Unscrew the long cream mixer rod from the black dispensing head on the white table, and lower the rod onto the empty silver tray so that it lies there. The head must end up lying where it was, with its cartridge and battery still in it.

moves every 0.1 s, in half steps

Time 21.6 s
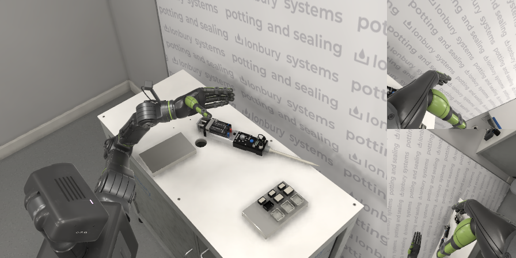C547 R505698320501490599596529502096t515488623i521606624m504606625r487607622l472604602e464768249 L508686447582483446444496417096t515512623i521394624m504394625r487393622l472396602e414756468

R501500498 L499498497
Lm500502500
Li498500500m500519499r500511501l500502501
R499498497 L501498498i496500500m500544485r500542494l502524507
Li495500500m502554462r502563467l506554496
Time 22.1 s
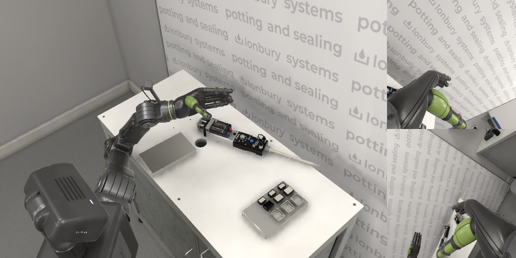C547 R505698320501490599596529502096t515488623i521606624m504606625r487607622l472604602e464768249 L508686447582483446444496417091t515512623i519395624m504418622r487412622l472403606e414756468

Lm502539457r503549448l507560468
Li498500500m502516471r502521458l505536455
Ll501510466
Lm500501494
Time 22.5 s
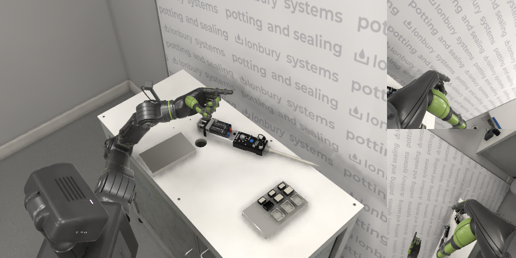C547 R505698320501490599596529502096t515488623i521606624m504606625r487607622l472604602e464767249 L508686447582483446444496417072t515512623i515395624m506456579r490461571l479462566e414756468

Lm500500495r500500498l500498495
R501496498 L499494497r500500498l500499497
R501484498e500486500 L499482497r500500498l501500498e500484500
R501468496e497470501 L501468498r500500498e498468499
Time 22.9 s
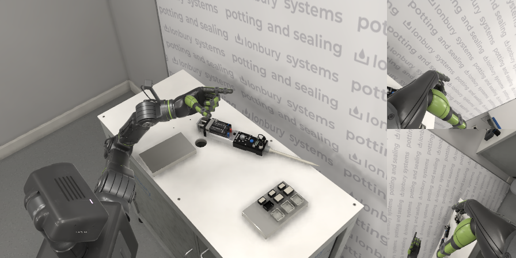C547 R505697320501490599596529502096t515488623i521606624m504606625r487607622l472604602e465766249 L507684447582483446444496417072t515512623i515394624m506456574r490461568l478461560e415755469

R501456496e500458500 L502456497e500456500
R501448498e507450497 L502448497e507450504
R501448498e507450497 L499446497r500499499e507452504
R501458498e500458500 L499454497e502458501
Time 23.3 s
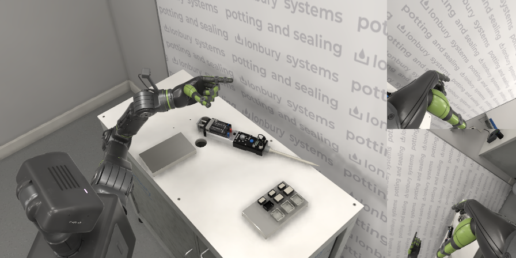C547 R505686320501490599596529502096t515488623i521606624m504606625r487607622l472604602e466755248 L508674447582483445444496417072t515512623i515394624m506456574r490460567l479461560e416744469

R499460497e500460500 L501458498e500460500
R499460497e500462500 L499460497e498462499
R499460497e500462500 L499460497e498462499
R499460497e500462500 L499458497e500460500
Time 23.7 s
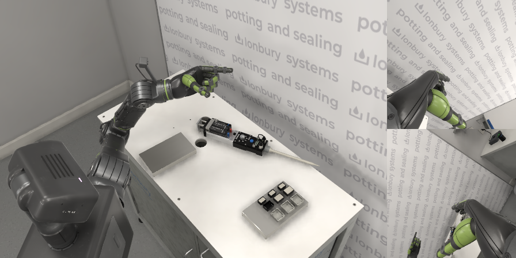C547 R505677320501490599596529502096t515488623i521606624m504606625r487607622l472604602e466747248 L508665447582483446444496417072t515512623i515394624m506456574r490460566l479461560e416736469

R499460497e499462502 L499460497e500462500
R499466497e494468501 L499466497e496466495
R499480497e489478502 L499478497e491476492
hold
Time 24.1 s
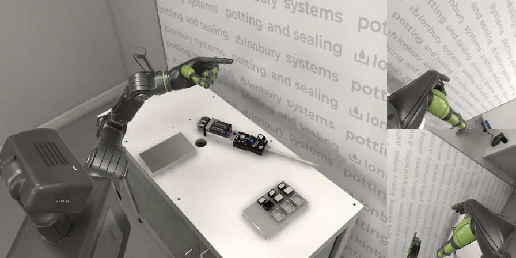C547 R505670320501490600596529502096t515488623i521606624m504606625r487607622l472604602e464740249 L508658447582483446444496417072t515512623i515394624m506456574r490460566l479461560e415728469

hold
R498498499
hold
hold
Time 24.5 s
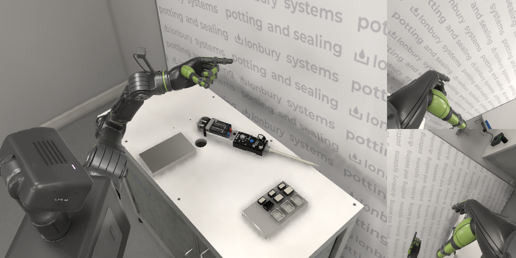C547 R505670320501490599596529502096t515488623i521606624m504606625r487607622l472604602e464740249 L508658447582483446444496417072t515512623i515394624m506456574r490460566l479461560e414728468

L532526506506498499500t500491502i500509502
L564556511510498499500t500488502i500511502
L576568504512498500500t500487501i500514501
L575566494513498502500t500490500i500511500
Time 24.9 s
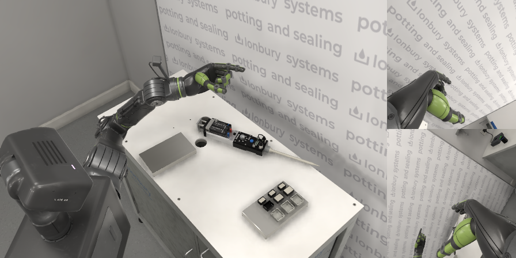C547 R505670320501490599596529502096t515488623i521606624m504606625r487607622l472604602e464740249 L519668449583486445445501416054t515500625i515407626m506456574r490460566l479461560e415731467

L576564483515498503500t500491499i500510499
L576560476517500504500t500490500i500510500e536498507
L576554471517500507500t500489500i500512500e544490512
L580550469518500509500t500489500i500511500e557484516
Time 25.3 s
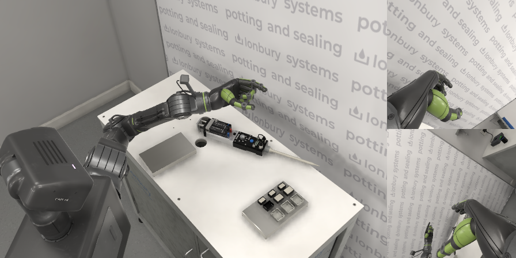C547 R505670320501490599596529502096t515488623i521606624m504606625r487607622l472604602e464740249 L536682445583495444445510417034t515488625i515421626m506456574r490460566l479461560e423731469

R499498497 L585546469520498513500t500491500i500505500e566470519
L586542470521498516500t500500499i500504500e570452524
L586538475522498521500t500489498i501515497m500500498r500500498l500499498e571426530
L582532480521498526500t500497499i500504499m501500500r500500499l500499500e571388534
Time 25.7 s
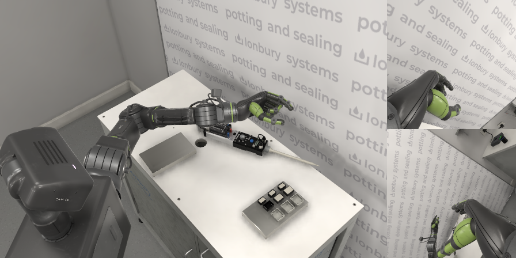C547 R506670320501490599596529502096t515488623i521606624m504606625r487607622l472604602e464740249 L555693439583514445444516419021t515480624i516431625m506456574r490460566l479461559e438720474

L561520490516496523500t501485497i501513497m500500498r500500498l500500499e552370530
L536512504512494518500t500502501i499493501m500500501r500500501l500500501e532416514
L524506506509496515500e531486496
L525506502507496514500i499491502l500500501e537522488
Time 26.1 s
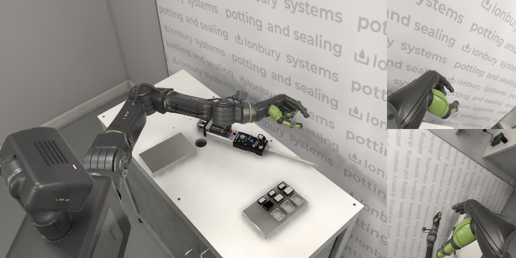C547 R506670320501490599596529502096t515488623i521606624m504606625r487607622l472604602e464740249 L565698439581529449444516419013t516473623i516434624m506457573r490460566l479461559e447704477

L532510502511496519500e547526483
L539514506515496529500e561526476
L538514508514498533500
L528510509514498533500
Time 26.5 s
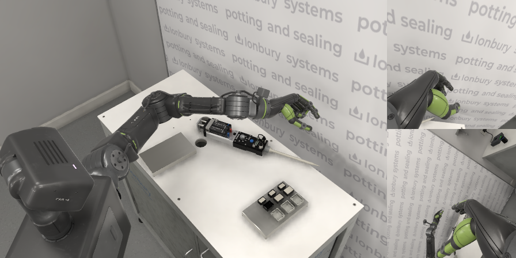C547 R506670320501490599596529502096t515488623i521606624m504606625r487607622l472604602e464739249 L574703441574551455443512419020t515478624i515428626m506457574r490460566l478461560e459710472

L517508511513496535500
L510508514513496535500
L504510512511498534500
L498512511512496532500
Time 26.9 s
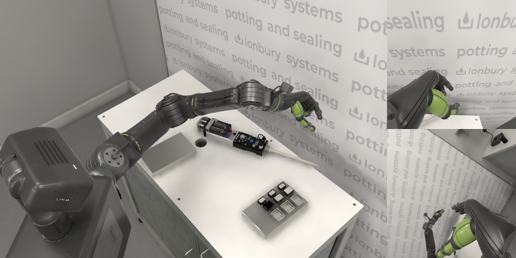C547 R506670320501490599596529502096t515488623i521606624m504606625r487607622l472604602e464739249 L576706444558572462442504419020t515478624i515428626m506457574r490460566l478461560e471709467

L493512510512496532500
L490514512514496533500
L485516512514496533500
L483520511515494531500e527480484
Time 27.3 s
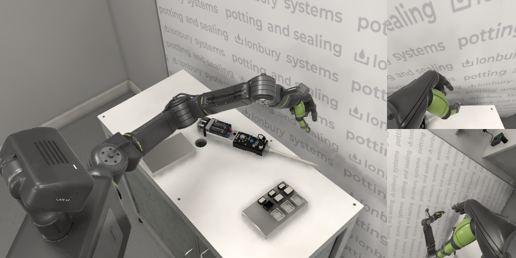C547 R506670320501490599596529502096t515488623i521606624m504606625r487607622l472604602e464739249 L574711447538588471444498417020t515478624i515428626m506457574r490460566l478461560e478706462

L481524514518494531500e519480489
L478528515520494532500
L477532514521494530500
L477536516522494529500
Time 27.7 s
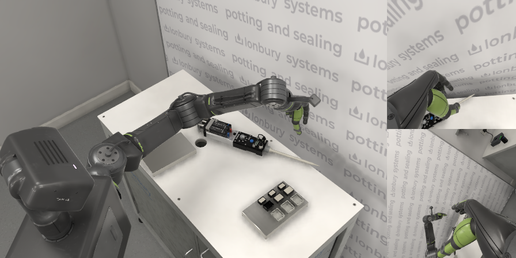C547 R506670320501490599596529502096t515488623i521606624m504606625r487607622l472604602e464739249 L569718451517598486449497414020t515478624i515428626m506457574r490460566l478461560e482703460

L476540518523492527500
L475542520524492525500
L474546521525494524500
L473548523526496522500
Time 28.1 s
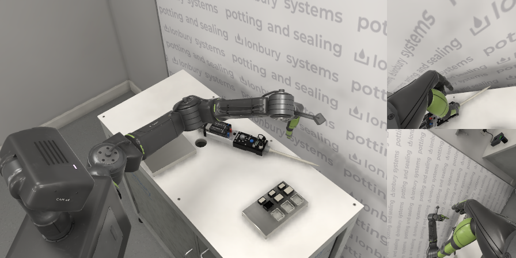C547 R506670320501490599596529502096t515488623i521606624m504606625r487607622l472604602e464739249 L563728457498600505453503412020t515478624i515428626m506457574r490460566l478461560e484705458

L468550527528496523500
L465554532527496525500
L463554535528496523500
L459552538528496523500
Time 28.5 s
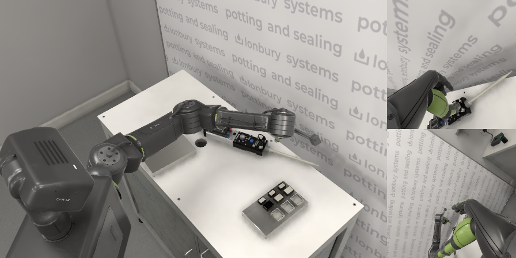C547 R506670320501490599596529502096t515488623i521606624m504606625r487607622l472604602e464739249 L555740465480595525454513412020t515478624i515428626m506457574r490460566l478461560e483708458

L471534526519498515500
L486512510
L496498499502500501500
hold
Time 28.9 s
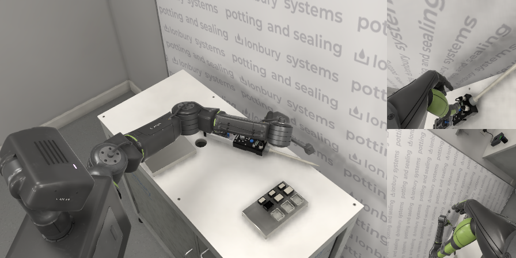C547 R506670320501490599596529502096t515488623i521606624m504606625r487607622l472604602e464739249 L551745469473591532454517413020t515478624i515428626m506457574r490460566l478461560e481710459

L499496497
L502510497490500505500
L508526495478500512500
L510536495471500515500e517500485
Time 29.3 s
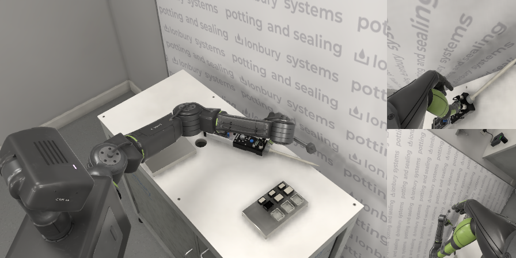C547 R505670320501490599596529502096t515488623i521606624m504606625r487607622l472604602e464739249 L552748468469592525454508412020t515478624i515428626m506457574r490460566l478461560e483710457

L510538495470500514500
L507538497471500515500
L503540499471500515500
L498540503470500514500
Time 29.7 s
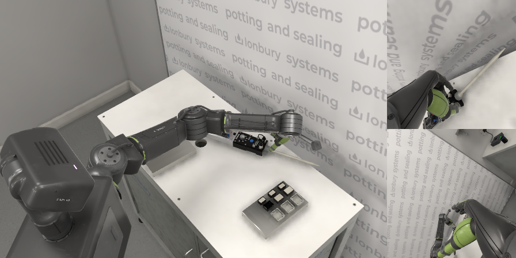C547 R506670320501490599596529502096t515488623i521606624m504606625r487607622l472604602e464739249 L554757467458591504455482413020t515478624i515428626m506457574r490460566l478461560e487711454

L495540508471500515500
L493526507479502510500
L496508502
L497498498500500500500
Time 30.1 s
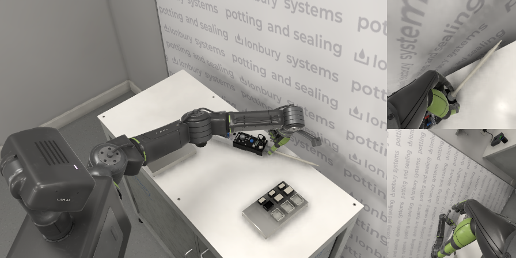C547 R506670320501490599596529502096t515488623i521606624m504606625r487607622l472604602e464739249 L553764468451587490456466417020t515478624i515428626m506457574r490460566l478461560e489711451

hold
hold
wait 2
L497494498
hold
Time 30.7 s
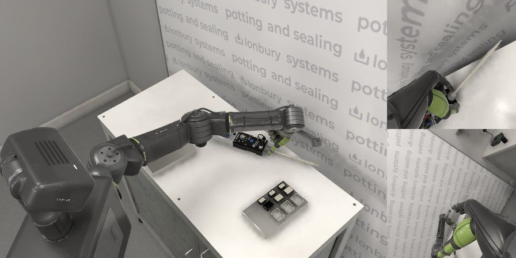C547 R506670320501490599596529502096t515488623i521606624m504606625r487607622l472604602e464739249 L553763468451587491456466417020t515478624i515428626m506457574r490460566l478461560e489711451

hold
hold
L496498499
L495498504
L493500507
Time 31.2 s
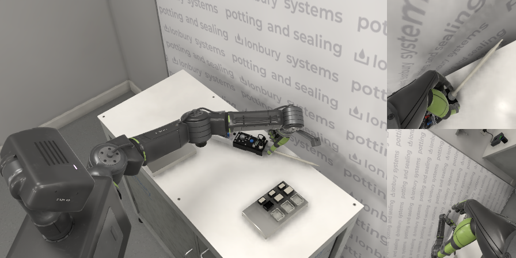C547 R506670320501490599596529502096t515488623i521606624m504606625r487607622l472604602e464739249 L553763468451587491456466417020t515478624i515428626m506457574r490460566l478461560e488712451

L493500507
L493500507
L493502507
L491504506
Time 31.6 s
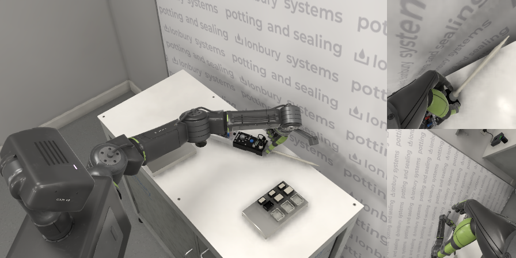C547 R506670320501490599596529502096t515488623i521606624m504606625r487607622l472604602e464739249 L551765470451587490456466417020t515478624i515428626m506457574r490460566l478461560e487712452

L492504505
L492504505
L492504505
L491504503
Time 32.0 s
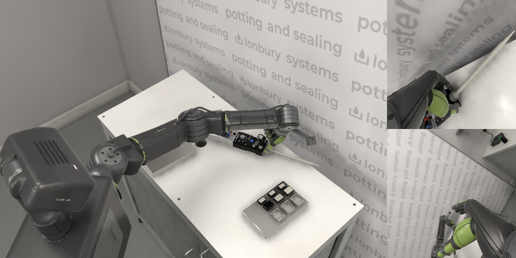C547 R506670320501490599596529502096t515488623i521606624m504606625r487607622l472604602e464739249 L550766472451587490456466417020t515478624i515428626m506457574r490460566l478461560e486712453

L491504503
L492504505
L498496499
hold
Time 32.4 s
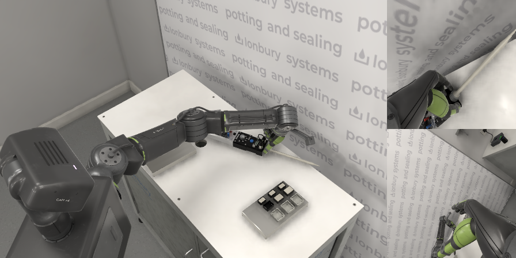C547 R506670320501490599596529502096t515488623i521606624m504606625r487607622l472604602e464739249 L550767472451587491456466417020t516478624i515429626m506457574r490460566l478461560e485713454

hold
L497498498
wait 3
L499498497
L501498496499502502500i500499500
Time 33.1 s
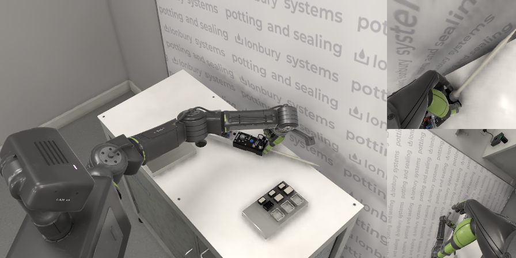C547 R506670320501490599596529502096t515488623i521606624m504606625r487607622l472604602e464739249 L550767472451587491456466417020t515478624i515429626m506457574r490460566l478461560e485713454

L501496496
hold
hold
hold
Lt500495500i500505500
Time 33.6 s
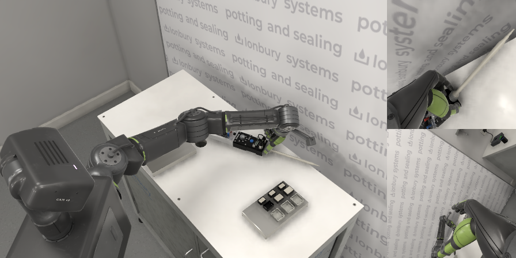C547 R506670320501490599596529502096t515488623i521606624m504606625r487607622l472604602e464739249 L550767472450586491456465417021t515478624i515428626m506457574r490460566l478461560e486713453

hold
Lt500495500i500506500
Lt500496500i500506500
Lt500496500i500501500
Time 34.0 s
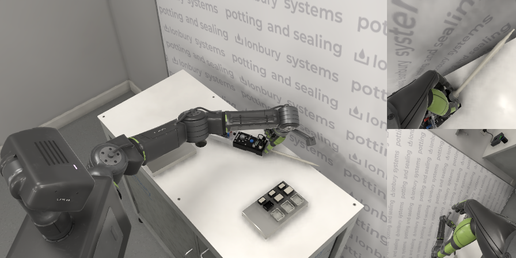C547 R506670320501490599596529502096t515488623i521606624m504606625r487607622l472604602e464739249 L550767472450586491456465417011t516471624i515434626m506457574r490460566l478461560e486713453

Lt500496500
Lt500499500
Lt500489497i502516496m500500499r500500499l501500499
Lt502477491i505529489m500500497r500500497l501500497
Lt503468485i506536483
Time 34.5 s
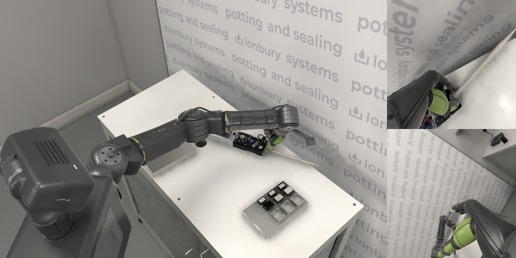C547 R506670320501490599596529502096t515488623i521606624m504606625r487607622l472604602e464739249 L550767472450586491456465417008t517469624i521437626m506456572r490460564l479461558e486713453

L499496494506500494500m500500497r500500497l501500497
L498496492519500489500t502467485m500500497r500500497
L495494492529500485500m500500497r500500497l500500498
L495494492530500484500m500500497r500500497l500500498
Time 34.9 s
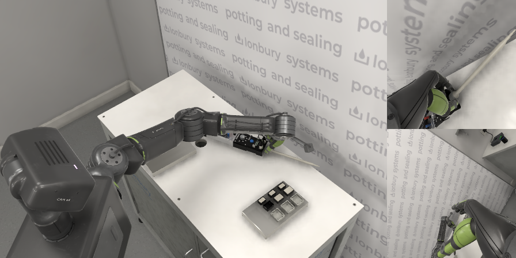C547 R506670320501490599596529502096t515488623i521606624m504606625r487607622l472604602e464739249 L550767471457590504454482413007t515468624i517436626m506456568r490460561l479461555e483714456

L495494492531500482500
L495494492531500482500m500500497r500499497l500499498
L495494492530500484500
L495496492530500484500t506469486m500500497l500499498
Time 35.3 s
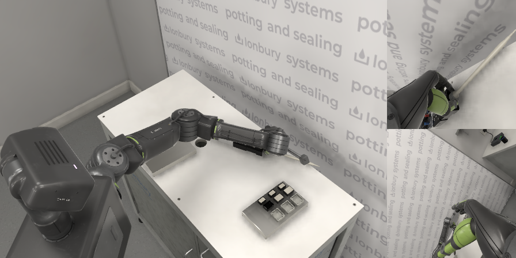C547 R506670320501490599596529502096t515488623i521606624m504606625r487607622l472604602e464739249 L550767471469592525453509412007t515468624i517436626m507456565r490459558l479460553e479716458

L495496492530500484500m500499498r500499498
L495496492531500485500
L495496492525500488500
Lm500499499r499498499l500499499
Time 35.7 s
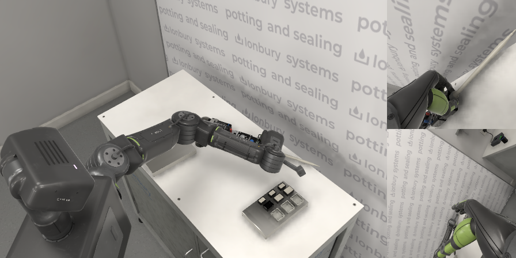C547 R506670320501490599596529502096t515488623i521606624m504606625r487607622l472604602e464739249 L549767470479588543455530416008t516468624i517436626m507455563r490459556l478459551e478719458

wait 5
L499492497
hold
hold
hold
Lt503483495i502518494
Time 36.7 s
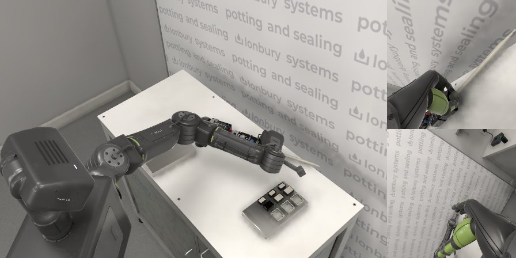C547 R506670320501490599596529502096t515488623i521606624m504606625r487607622l472604602e464739249 L550767470478588543455530416008t516468624i517436626m507455562r490457556l478458551e478719458

Lt501500500i500501500
Lt500502500i500498500
L497494498t500503500i500496500
Lt500506499i500494499m500501503r500501502l500501501
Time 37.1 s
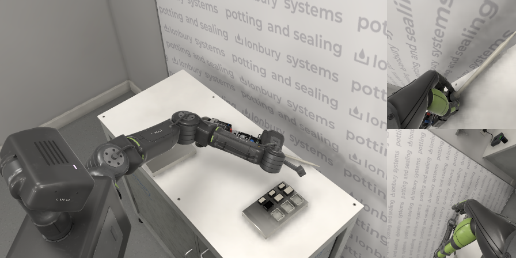C547 R506670320501490599596529502096t515488623i521606624m504606625r487607622l472604602e464739249 L550766470479588543455530416014t516472624i516433626m507455563r490457556l478458551e478719458

Li499495500m500502507r501503503l501503503
Lt500503500i499498500m500502507r500502506l500501504
Lt499501501m500501507r500501504l501501503
Lm500500505l501500505
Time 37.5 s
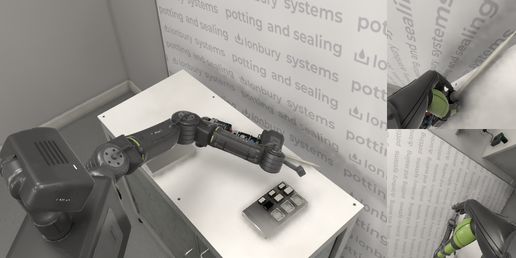C547 R506670320501490599596529502096t515488623i521606624m504606625r487607622l472604602e464739249 L550766470479588543455530416019t515477624i516430626m507457572r490460561l478460555e478719458

Lm500500502r500500502
L498496499495500504500m500499502r500500502l500500504
L501496503482500510500r500500502l500500502
L502494504472500513500r500500502
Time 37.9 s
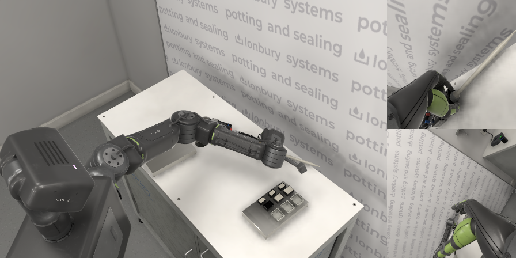C547 R506670320501490599596529502096t515488623i521606624m504606625r487607622l472604602e464739249 L550766471474590535454520414019t515477625i516430626m507456574r490460564l479461559e478718458

L501496506469500515500r500500502
L502496504469500515500r500500502
L501496503470500516500
L501496503470500516500e517484492
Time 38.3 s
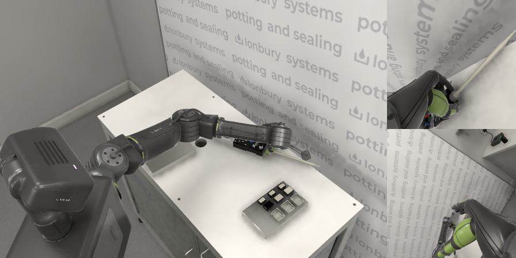C547 R506670320501490599596529502096t515488623i521606624m504606625r487607622l472604602e464739249 L550766471462592513453493412019t515477625i516430626m507456574r490460566l479461559e480716458

L501496506470500516500
L501498506470500516500
L502500504470500514500
L501498503476500511500
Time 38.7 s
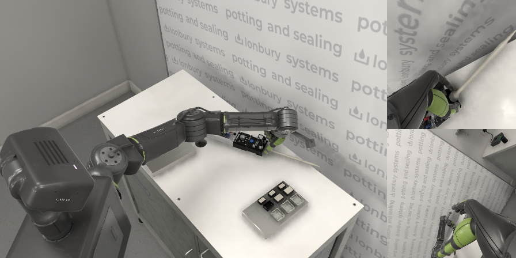C547 R506670320501490599596529502096t515488623i521606624m504606625r487607622l472604602e464739249 L550766471452587492456468416019t515477625i516430626m507456574r490460566l479461559e485713454

hold
hold
hold
hold
hold
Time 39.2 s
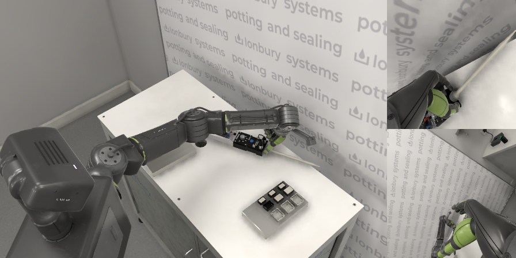C547 R505670320501490599596529502096t515488623i521606624m504606625r487607622l472604602e464739249 L550766471451586490456465417019t515477625i516430626m507456574r490460566l479461559e486713453

L497498498
L496500499
hold
L498496499
Li499500500
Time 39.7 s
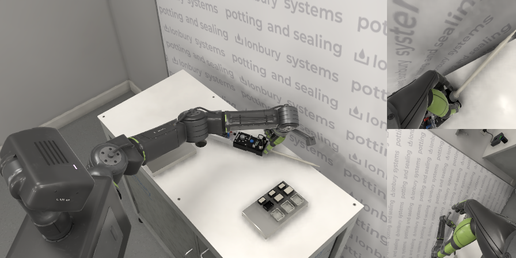C547 R506670320501490599596529502096t515488623i521606624m504606625r487607622l472604602e464739249 L550767472451586490456466417019t515477625i516430626m507456574r490460566l479461559e486713453

hold
Lt500494500i500505500
Li500506500
Lt500494500i500506500
Lt500495500i500506500
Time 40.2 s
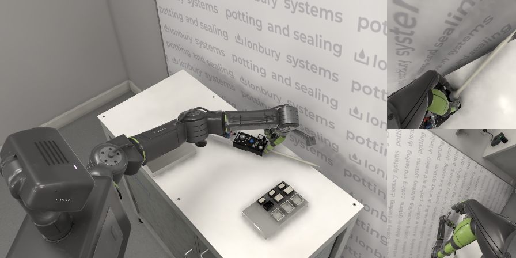C547 R506670320501490599596529502096t515488623i521606624m504606625r487607622l472604602e464739249 L550767472451586490456466417011t515471625i515434626m507456574r490460566l479461559e486713453

Lt500498500i500501500
Lt501488496i502514496m500500499r500500499l500500499
L497498498t503475490i505526489m500500497r500500497l500500497
Lt504466484i507535483l501500497
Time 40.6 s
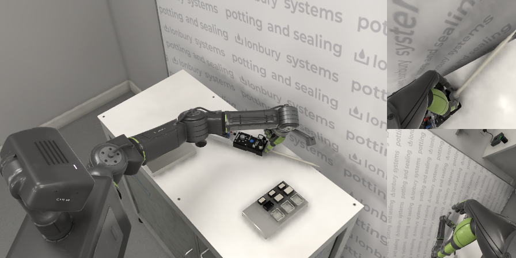C547 R506670320501490599596529502096t515488623i521606624m504606625r487607622l472604602e464739249 L550767472451586490456466417008t515469624i517436626m507456572r490460564l478461558e486713453

L498496496507502497500t504467485m500500497r500500497
L497496493519502489500m500500497r500500497l501499498
L494494494529500485500m500500497l500500498
L495494492530500484500m500500497r500500497l500500498
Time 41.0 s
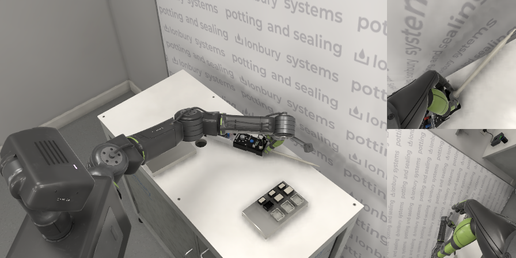C547 R506670320501490599596529502096t515488623i521606624m504606625r487607622l472604602e464739249 L550767471458590505453483413007t515468624i515437625m507456569r490460561l479460555e482714456

L495494492530500484500m500500497l500500498
L495494492530500484500m500500497r500499497l500499498
L495496492530500484500
L495496492531500482500m500500497r500499498l500499498
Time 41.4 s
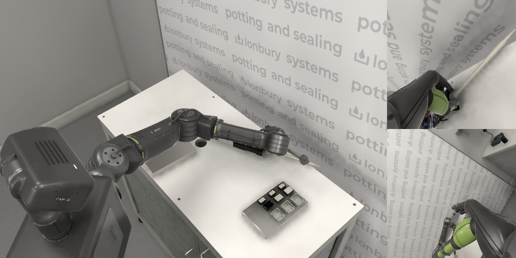C547 R506670320501490599596529502096t515488623i521606624m504606625r487607622l472604602e464739249 L550767471470592526452509412007t515468624i515437625m507456565r490459558l479459553e479716458

L494496491530500484500
L495496492530500484500
L497496493525500488500m500499499r499499499l500499499
L496496495
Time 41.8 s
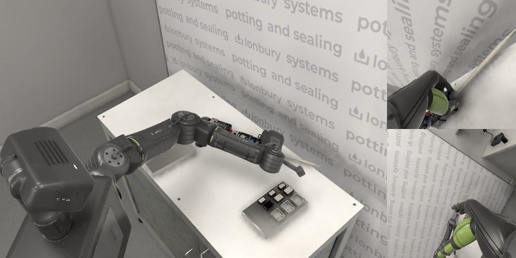C547 R506670320501490599596529502096t515488623i521606624m504606625r487607622l472604602e464739249 L550767470479588543454531416008t515468624i515437625m507455563r490458556l478458551e478719458

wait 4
L498494499
hold
L497492498
hold
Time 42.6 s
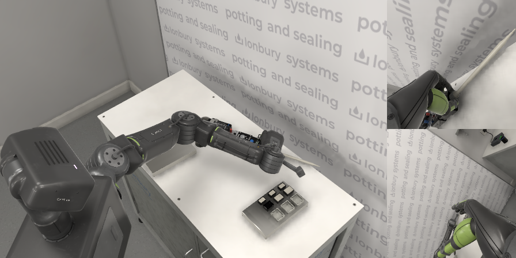C547 R506670320501490599596529502096t515488623i521606624m504606625r487607622l472604602e464739249 L549767470479588543454530416008t515469624i515437625m507455563r490458556l478458551e478719458

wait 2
Lt502482494i503518494
Lt499500500i500501500
Lt500502500i500498500
Lt500503500i500496500
Lt500506499i500493499m500500502r500501502l500501501
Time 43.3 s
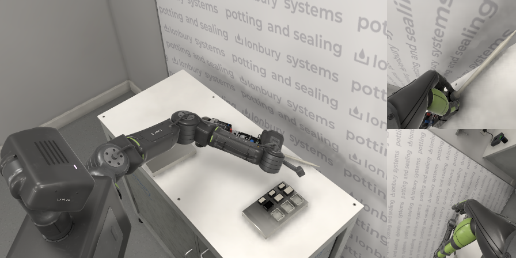C547 R506670320501490599596529502096t515488623i521606624m504606625r487607622l472604602e464739249 L549766470479588543454530416013t515472624i515434626m507455563r490458556l478458551e478719458

Lt500506500i500495500m500501506r501503503l501503503
Lt500503500i500498500r500501506l500501504
Lm499500506r500500504l500501503
Lm499500505r500500503l501501505
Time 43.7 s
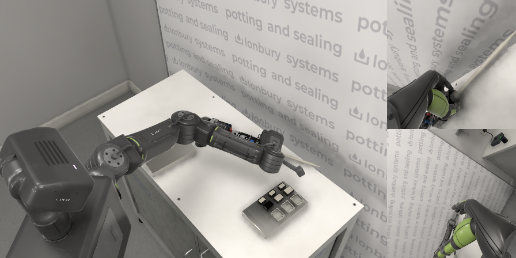C547 R506670320501490599596529502096t515488623i521606624m504606625r487607622l472604602e464739249 L549766470479588543454530416019t515477624i515430625m507456569r490460561l478460555e478719458

Lm500501504r500500502
L500498500493500503500m500501503r500500502l501500503
L502496501482500510500m500500502r500500502
L502494504471500515500r500500502l500500501e508482503
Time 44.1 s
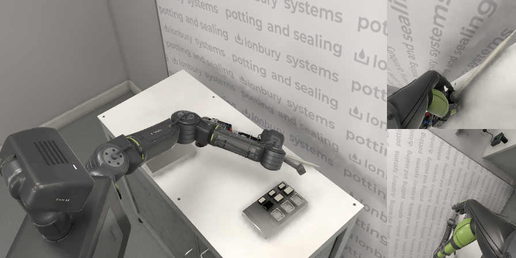C547 R506670320501490599596529502096t515488623i521606624m504606625r487607622l472604602e464739249 L550766470476589538454523415019t515477624i515430625m506457574r490460564l479461559e478718458

L502496504469500515500r500500502
L499496504470500516500
L501496503470500516500
L502496504470500516500
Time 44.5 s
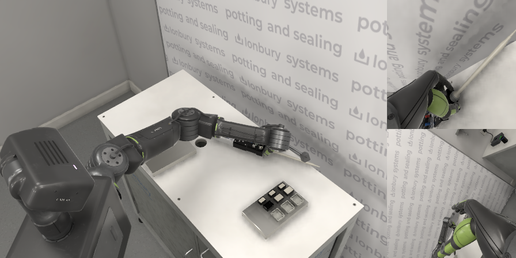C547 R506670320501490599596529502096t515488623i521606624m504606625r487607622l472604602e464739249 L550766471464592516453497412019t515476624i515430625m506456574r490460566l479461559e480715458

L501498506470500516500
L501498506470500516500
L501498503471500515500
L499498502476500511500
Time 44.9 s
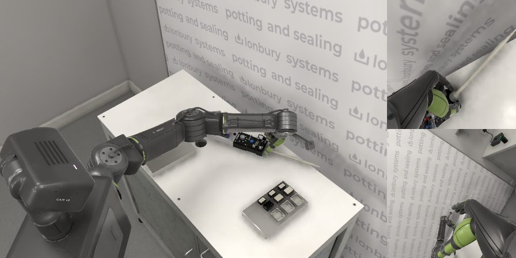C547 R506670320501490599596529502096t515488623i521606624m504606625r487607622l472604602e464739249 L550766471452588495455471416019t515476624i515430625m506456574r490460566l479461559e485713454

hold
hold
hold
hold
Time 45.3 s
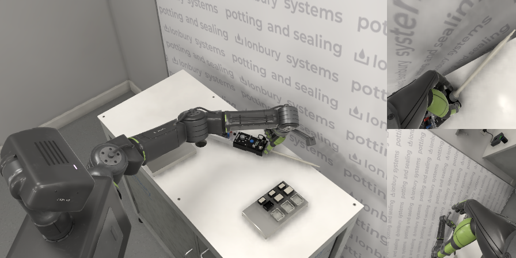C547 R505670320501490599596529502096t515488623i521606624m504606625r487607622l472604602e464739249 L550766471451586490455465417019t515476624i515430625m506456574r490460566l479461559e486713454

hold
hold
L498498499
hold
L498498499
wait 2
Lt500495500i500505500
hold
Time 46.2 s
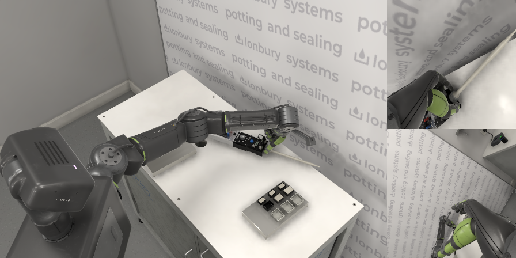C547 R506670320501490599596529502096t515488623i521606624m504606625r487607622l472604602e464739249 L550767471451586491455466417017t515475624i515431625m506456574r490460566l479461559e486713453

Li500505500
Lt500496500i500505500
Li500505500
Lt499500500i500502500
Lt500492498i501510497m500500499r500500499l500500499
Lt502482494i503519493m500500497r500500497l500500497
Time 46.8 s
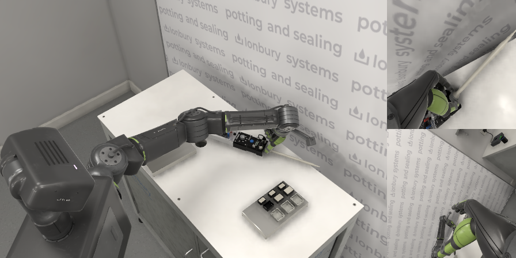C547 R506670320501490599596529502096t515488623i521606624m504606625r487607622l472604602e464739249 L550767472451587491455466417010t515471624i515437626m506456573r490460565l479461559e486713453

L497496498503500499500t502476491i504524490l501500497
L496494495513500494500t502477492m500500497r500500497
L494494494523500486500t502477492i504524491m500500497r500500497l501499498
L494494494530500484500m500500497l501499498
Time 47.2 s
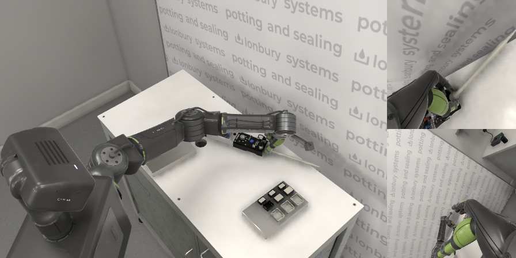C547 R506670320501490599596529502096t515488623i521606624m504606625r487607622l472604602e464739248 L550767471456590502453479414008t515470624i515437625m506456569r490460561l479460555e483714456

L495494492530500484500m500500497r500500497l500500498
L495494492530500484500m500500497l500500498
L494494491530500484500m500500497r500499497l500500498
L494494491530500484500
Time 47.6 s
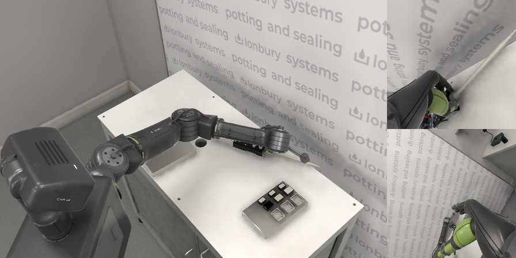C547 R506670320501490599596529502096t515488623i521606624m504606625r487607622l472604602e464739248 L550767471468592523452505412008t515470624i515437626m507456566r490460558l479460553e479716458

L495496492530500484500m500500497l500499498e496504502
L495496492530500484500
L495496492530500484500m500499498r500499499
L495496492530500484500
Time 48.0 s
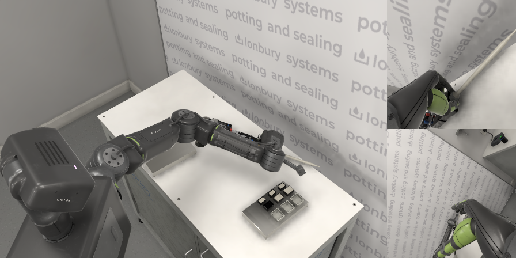C547 R506670320501490599596529502096t515488623i521606624m504606625r487607622l472604602e464739248 L550767470479588544454531417009t515470624i515438625m507455563r490459557l479459551e478718459

L495496492526498486500
L499496494510498495500t502476491r499499499l500499500
L504496498492500505500
L506494499481500511500
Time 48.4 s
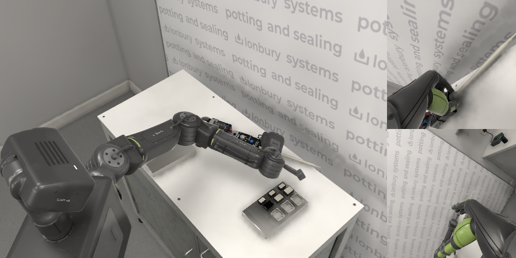C547 R506670320501490599596529502096t515488623i521606624m504606625r487607622l472604602e465739249 L550767470481586546456534417009t515470624i515438626m507455563r490458556l478458551e479719457

L508494498474500514500
L512496496471502515500
L514496497474502514500
L507496497485500509500
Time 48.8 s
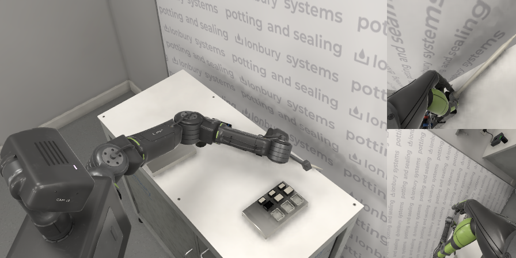C547 R506670320501490599596529502096t515488623i521606624m504606625r487607622l472604602e464739249 L552767469472591531453515413009t515470624i515437626m507455563r490458556l478458551e481717456

hold
L497496498
hold
L499496497
L509494494
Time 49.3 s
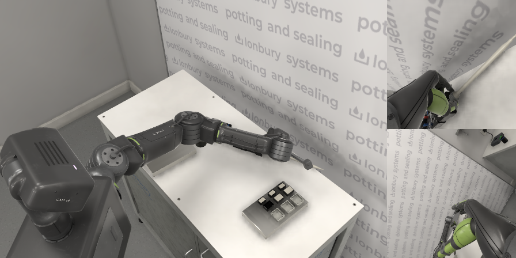C547 R505670320501490599596529502096t515488623i521606624m504606625r487607622l472604602e464739249 L553766469471591528453512413009t515470624i515437626m507455563r490458556l478458551e482717456

L517488489
L516466487508500495500
L513444484515500491500
L506434487518500490500
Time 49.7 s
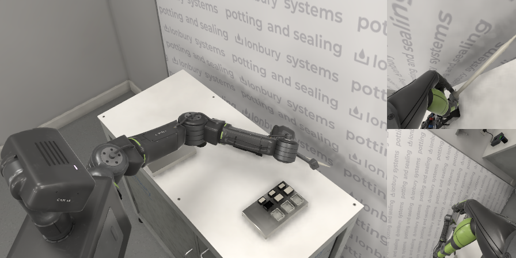C547 R506670320501490599596529502096t515488623i521606624m504606625r487607622l472604602e465739249 L557758466475590535453520414009t515470624i515437626m507455563r490458556l478458551e485716454

L497436491515502491500e503478507
L477450499510514495500
L457464508504528501500
L443474510501534503500
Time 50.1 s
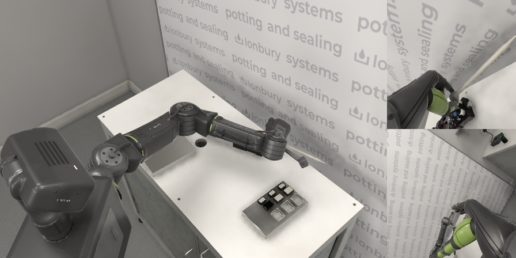C547 R506670320501490599596529502096t515488623i521606624m504606625r487607622l472604602e464739249 L551748467483588544442527423009t515470624i515437626m507455563r490458556l478458551e479711460

L441476509499536502500
L441480509499536504500
L442484508499536504500
L442486508501536503500
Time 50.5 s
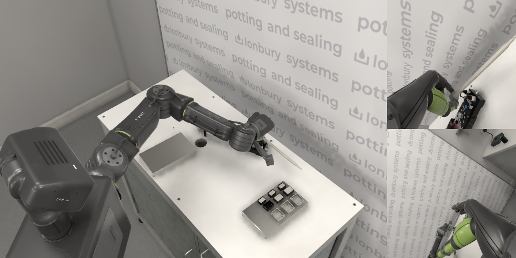C547 R505670320501490599596529502096t515488623i521606624m504606625r487607622l472604602e464739249 L541745469492588547425526439009t515470624i515437626m507455563r490458556l478458551e461703473

L441486509501536503500
L440488511498536503500
L439490510498534503500
L439490510499534504500
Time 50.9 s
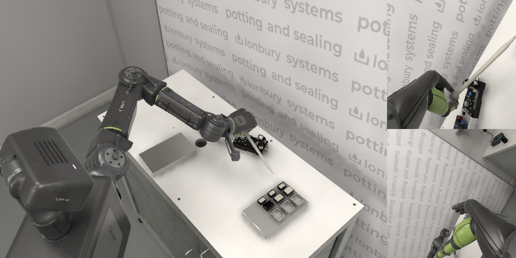C547 R505670320501490599596529502096t515488623i521606624m504606625r487607622l472604602e464740249 L528743472503588548411524462009t515470624i515437626m507455563r490458556l478458551e441688479

L441492509499536504500e411426497
L441492509499536502500e407432489
L440494511499536502500e411432480
L439496513501536503500
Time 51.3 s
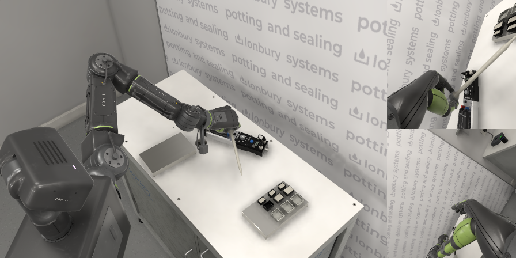C547 R505670320501490599596529502096t515488623i521606624m504606625r487607622l472604602e464740249 L516742474514588545403522488009t515470624i515437626m507455563r490458556l478458551e421672477

L440498511499536504500
L441498509498536503500
L440500511498536503500
L440502511499536504500t504477492r500499499
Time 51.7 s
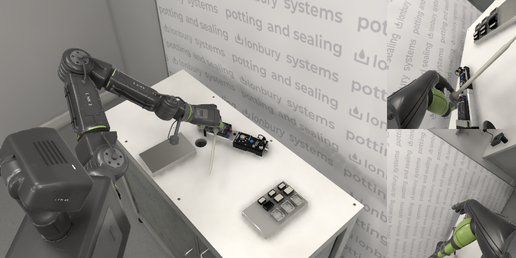C547 R505670320501490599596529502096t515488623i521606624m504606625r487607622l472604602e464740249 L501743477524589539403519518009t515470624i515437626m507455563r490458556l478458551e405662469

L443504510501536503500
L443506510501536503500
L442506512499536504500
L443508510498536503500
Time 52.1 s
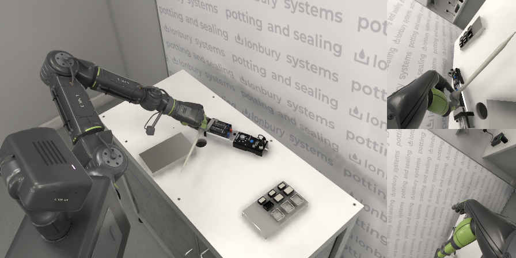C547 R505670320501490599596529502096t515488623i521606624m504606625r487607622l472604602e464739249 L489744480532589532411517543009t516470624i515437626m507455563r490457556l478458551e396659464

L444512509498536503500
L446516510499536504500
L447518511499534504500
L450524510499534504500
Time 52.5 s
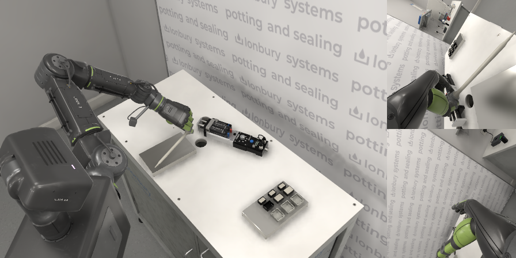C547 R505670320501490599596529502096t515488623i521606624m504606625r487607622l472604602e464739249 L477748482538590522426515565009t516470624i515437626m507455563r490457556l478458551e392660462

L456530509499536504500
L468532505499536504500
L482532502499534504500
L490526501501520503500
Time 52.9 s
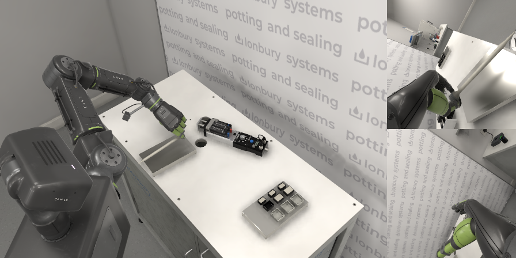C547 R505670320501490599596529502096t515488623i521606624m504606625r487607622l472604602e464739249 L470756483540591511445514582009t516470624i515437626m507455563r490457556l478458551e395664466

L494518501
L497506498
L499500497t501477491
hold
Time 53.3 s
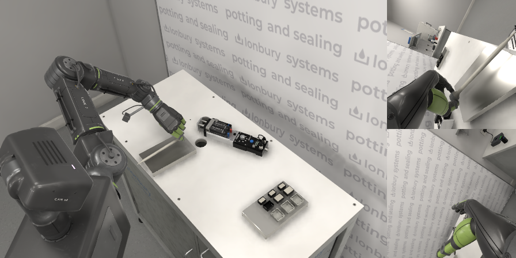C547 R505670320501490599596529502096t515488623i521606624m504606625r487607622l472604602e464740249 L470757483540591511445514582009t516470624i515437626m507455563r490457556l478458551e396666467

hold
hold
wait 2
L502498497
hold
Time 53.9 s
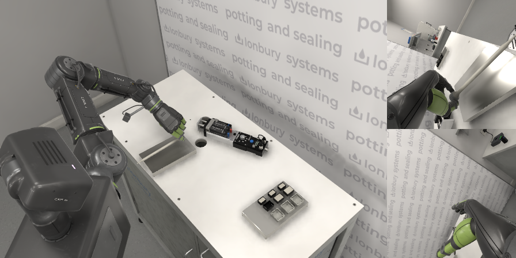C547 R505670320501490599596529502096t515488623i521606624m504606625r487607622l472604602e464740249 L470757483540591512445514582009t515470624i515437626m507455563r490457556l478458551e396666467

hold
hold
L501500498
L503504499
L506506499
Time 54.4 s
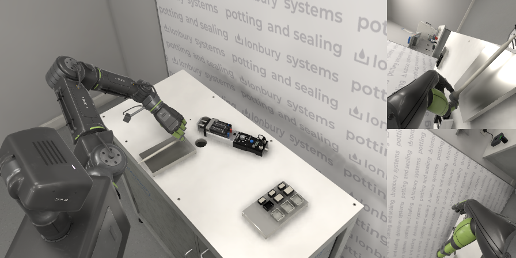C547 R505670320501490599596529502096t515488623i521606624m504606625r487607622l472604602e464740249 L470758483540591512445514582009t515470624i515437626m507455563r490457556l478458551e396666467

L506506499
L506506499
L506506499
L504506498
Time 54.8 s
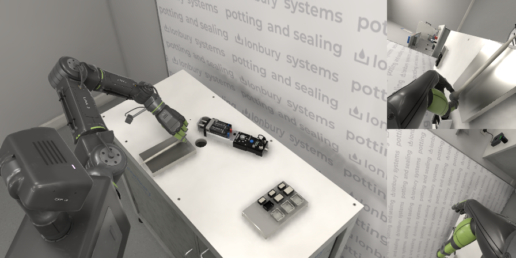C547 R505670320501490599596529502096t515488623i521606624m504606625r487607622l472604602e464740249 L472760483540591511445514582009t515470624i515437626m507455563r490457556l478458551e398668468

L501506498
L501508498
L501508498
L501506498
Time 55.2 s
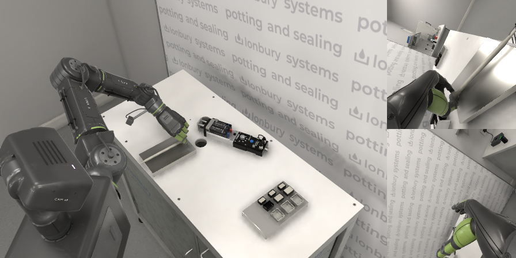C547 R505670320501490599596529502096t515488623i521606624m504606625r487607622l472604602e464740249 L472762483540591511445514582009t514470624i515437626m507455563r490457556l478458551e398669469

L499498497t504477492i504524490
hold
L500498500
hold
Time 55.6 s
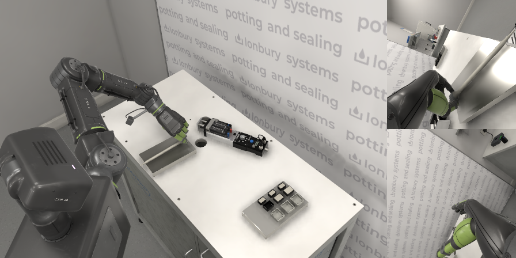C547 R505670320501490599596529502096t515488623i521606624m504606625r487607622l472604602e464739249 L472762483540591511445514582009t516470624i515438625m507455563r490457556l478458551e398669469

hold
hold
Lt502481494i503519493
Lt500493498i501508498
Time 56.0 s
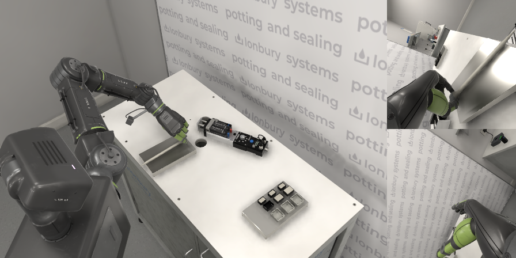C547 R505670320501490599596529502096t515488623i521606624m504606625r487607622l472604602e464740249 L472762483540591511445514582009t516470624i515437625m507455563r490457556l478458551e398669469

Lt500501500i500499500
Lt500503500i500497500
Lt500504500i500496500
Lt500512500i500488499m500499503r500501502l500500502
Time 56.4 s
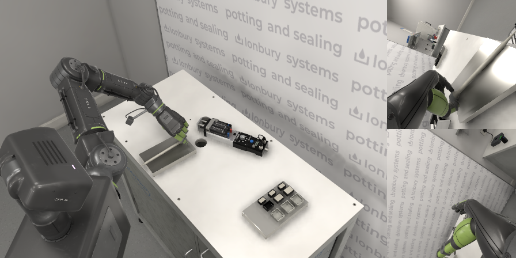C547 R505670320501490599596529502096t515488623i521606624m504606625r487607622l472604602e464740249 L472762484540591511445514582014t515473624i515434626m507455563r490457556l478458551e398669469

Lt500509500m500502507r500502506l500501504
Li500493500m500500506r500501504l501503504
Li500499500m500500506l501502505
Lm500500505r500502504l500500503
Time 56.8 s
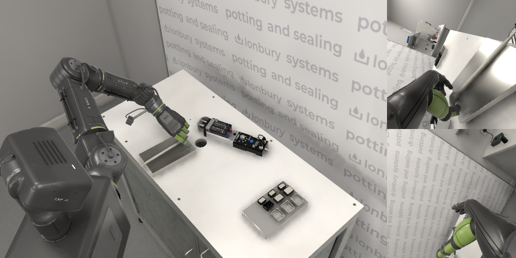C547 R505670320501490599596529502096t515488623i521606624m504606625r487607622l472604602e464740249 L472762484540591512445514582028t515482624i515424625m507455571r490459561l479461557e398669469

Ll500500503
hold
L501496498r500500502
Ll501500501
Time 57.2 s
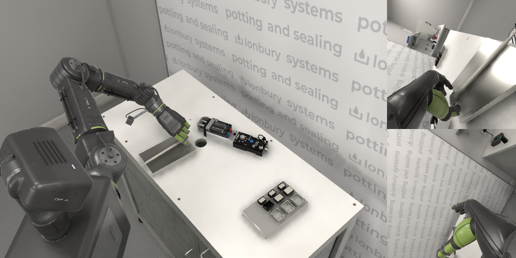C547 R505670320501490599596529502096t515488623i521606624m504606625r487607622l472604602e464740249 L472762484540591512445514582027t515482624i515424625m507456574r490461565l478461559e398669469

L499494497r500499501
L499486497r500499501
L499472497
L501450496493502496500
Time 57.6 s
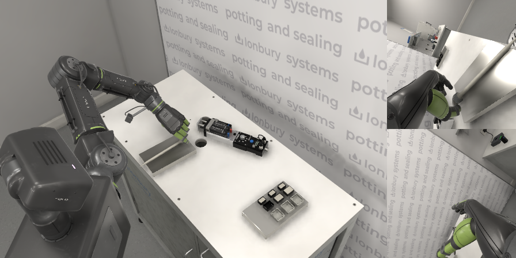C547 R505670320501490599596529502096t515488623i521606624m504606625r487607622l472604602e464740249 L472757483540591511445514582027t515482624i515425625m507456574r490460566l479461560e398667468

L502428494487502491500
L504418493483500489500
L507418490483500489500
L505446492488500492500
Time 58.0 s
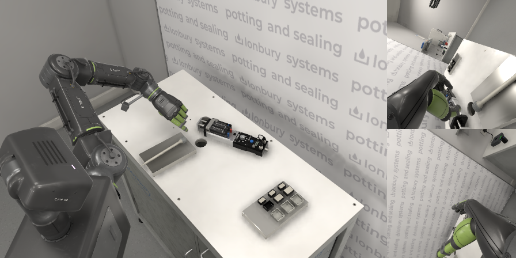C547 R505670320501490599596529502096t515488623i521606624m504606625r487607622l472604602e464740249 L473741482547588500447528580027t515482624i515425625m507456574r490460566l479461560e394662464

L502480497
hold
hold
hold
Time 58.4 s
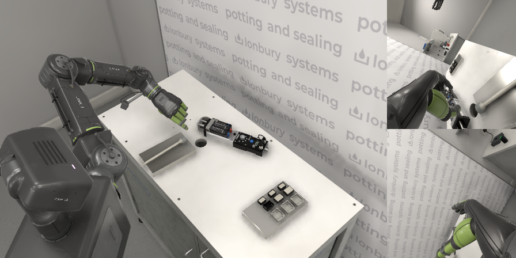C547 R505670320501490599596529502096t515488623i521606624m504606625r487607622l472604602e464739249 L473740482548588499447529580027t515482624i515425625m507456574r490460566l479461560e394662464

hold
hold
hold
hold
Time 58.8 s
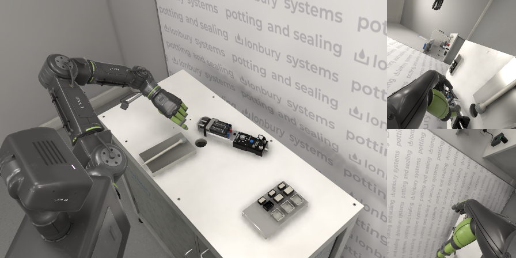C547 R505670320501490599596529502096t515488623i521606624m504606625r487607622l472604602e464740249 L473740481548588499447529580027t515482624i515425625m507456574r490460566l479461560e393662464

hold
hold
hold
hold
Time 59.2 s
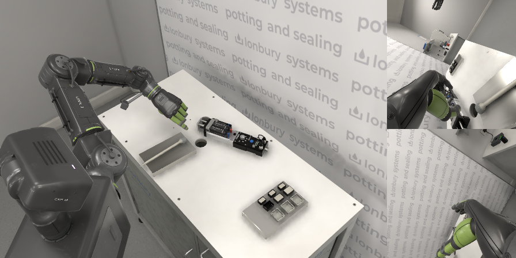C547 R505670320501490599596529502096t515488623i521606624m504606625r487607622l472604602e464740249 L473740482548588499447529580027t515482624i515425625m507456574r490460566l479461560e393662464

done
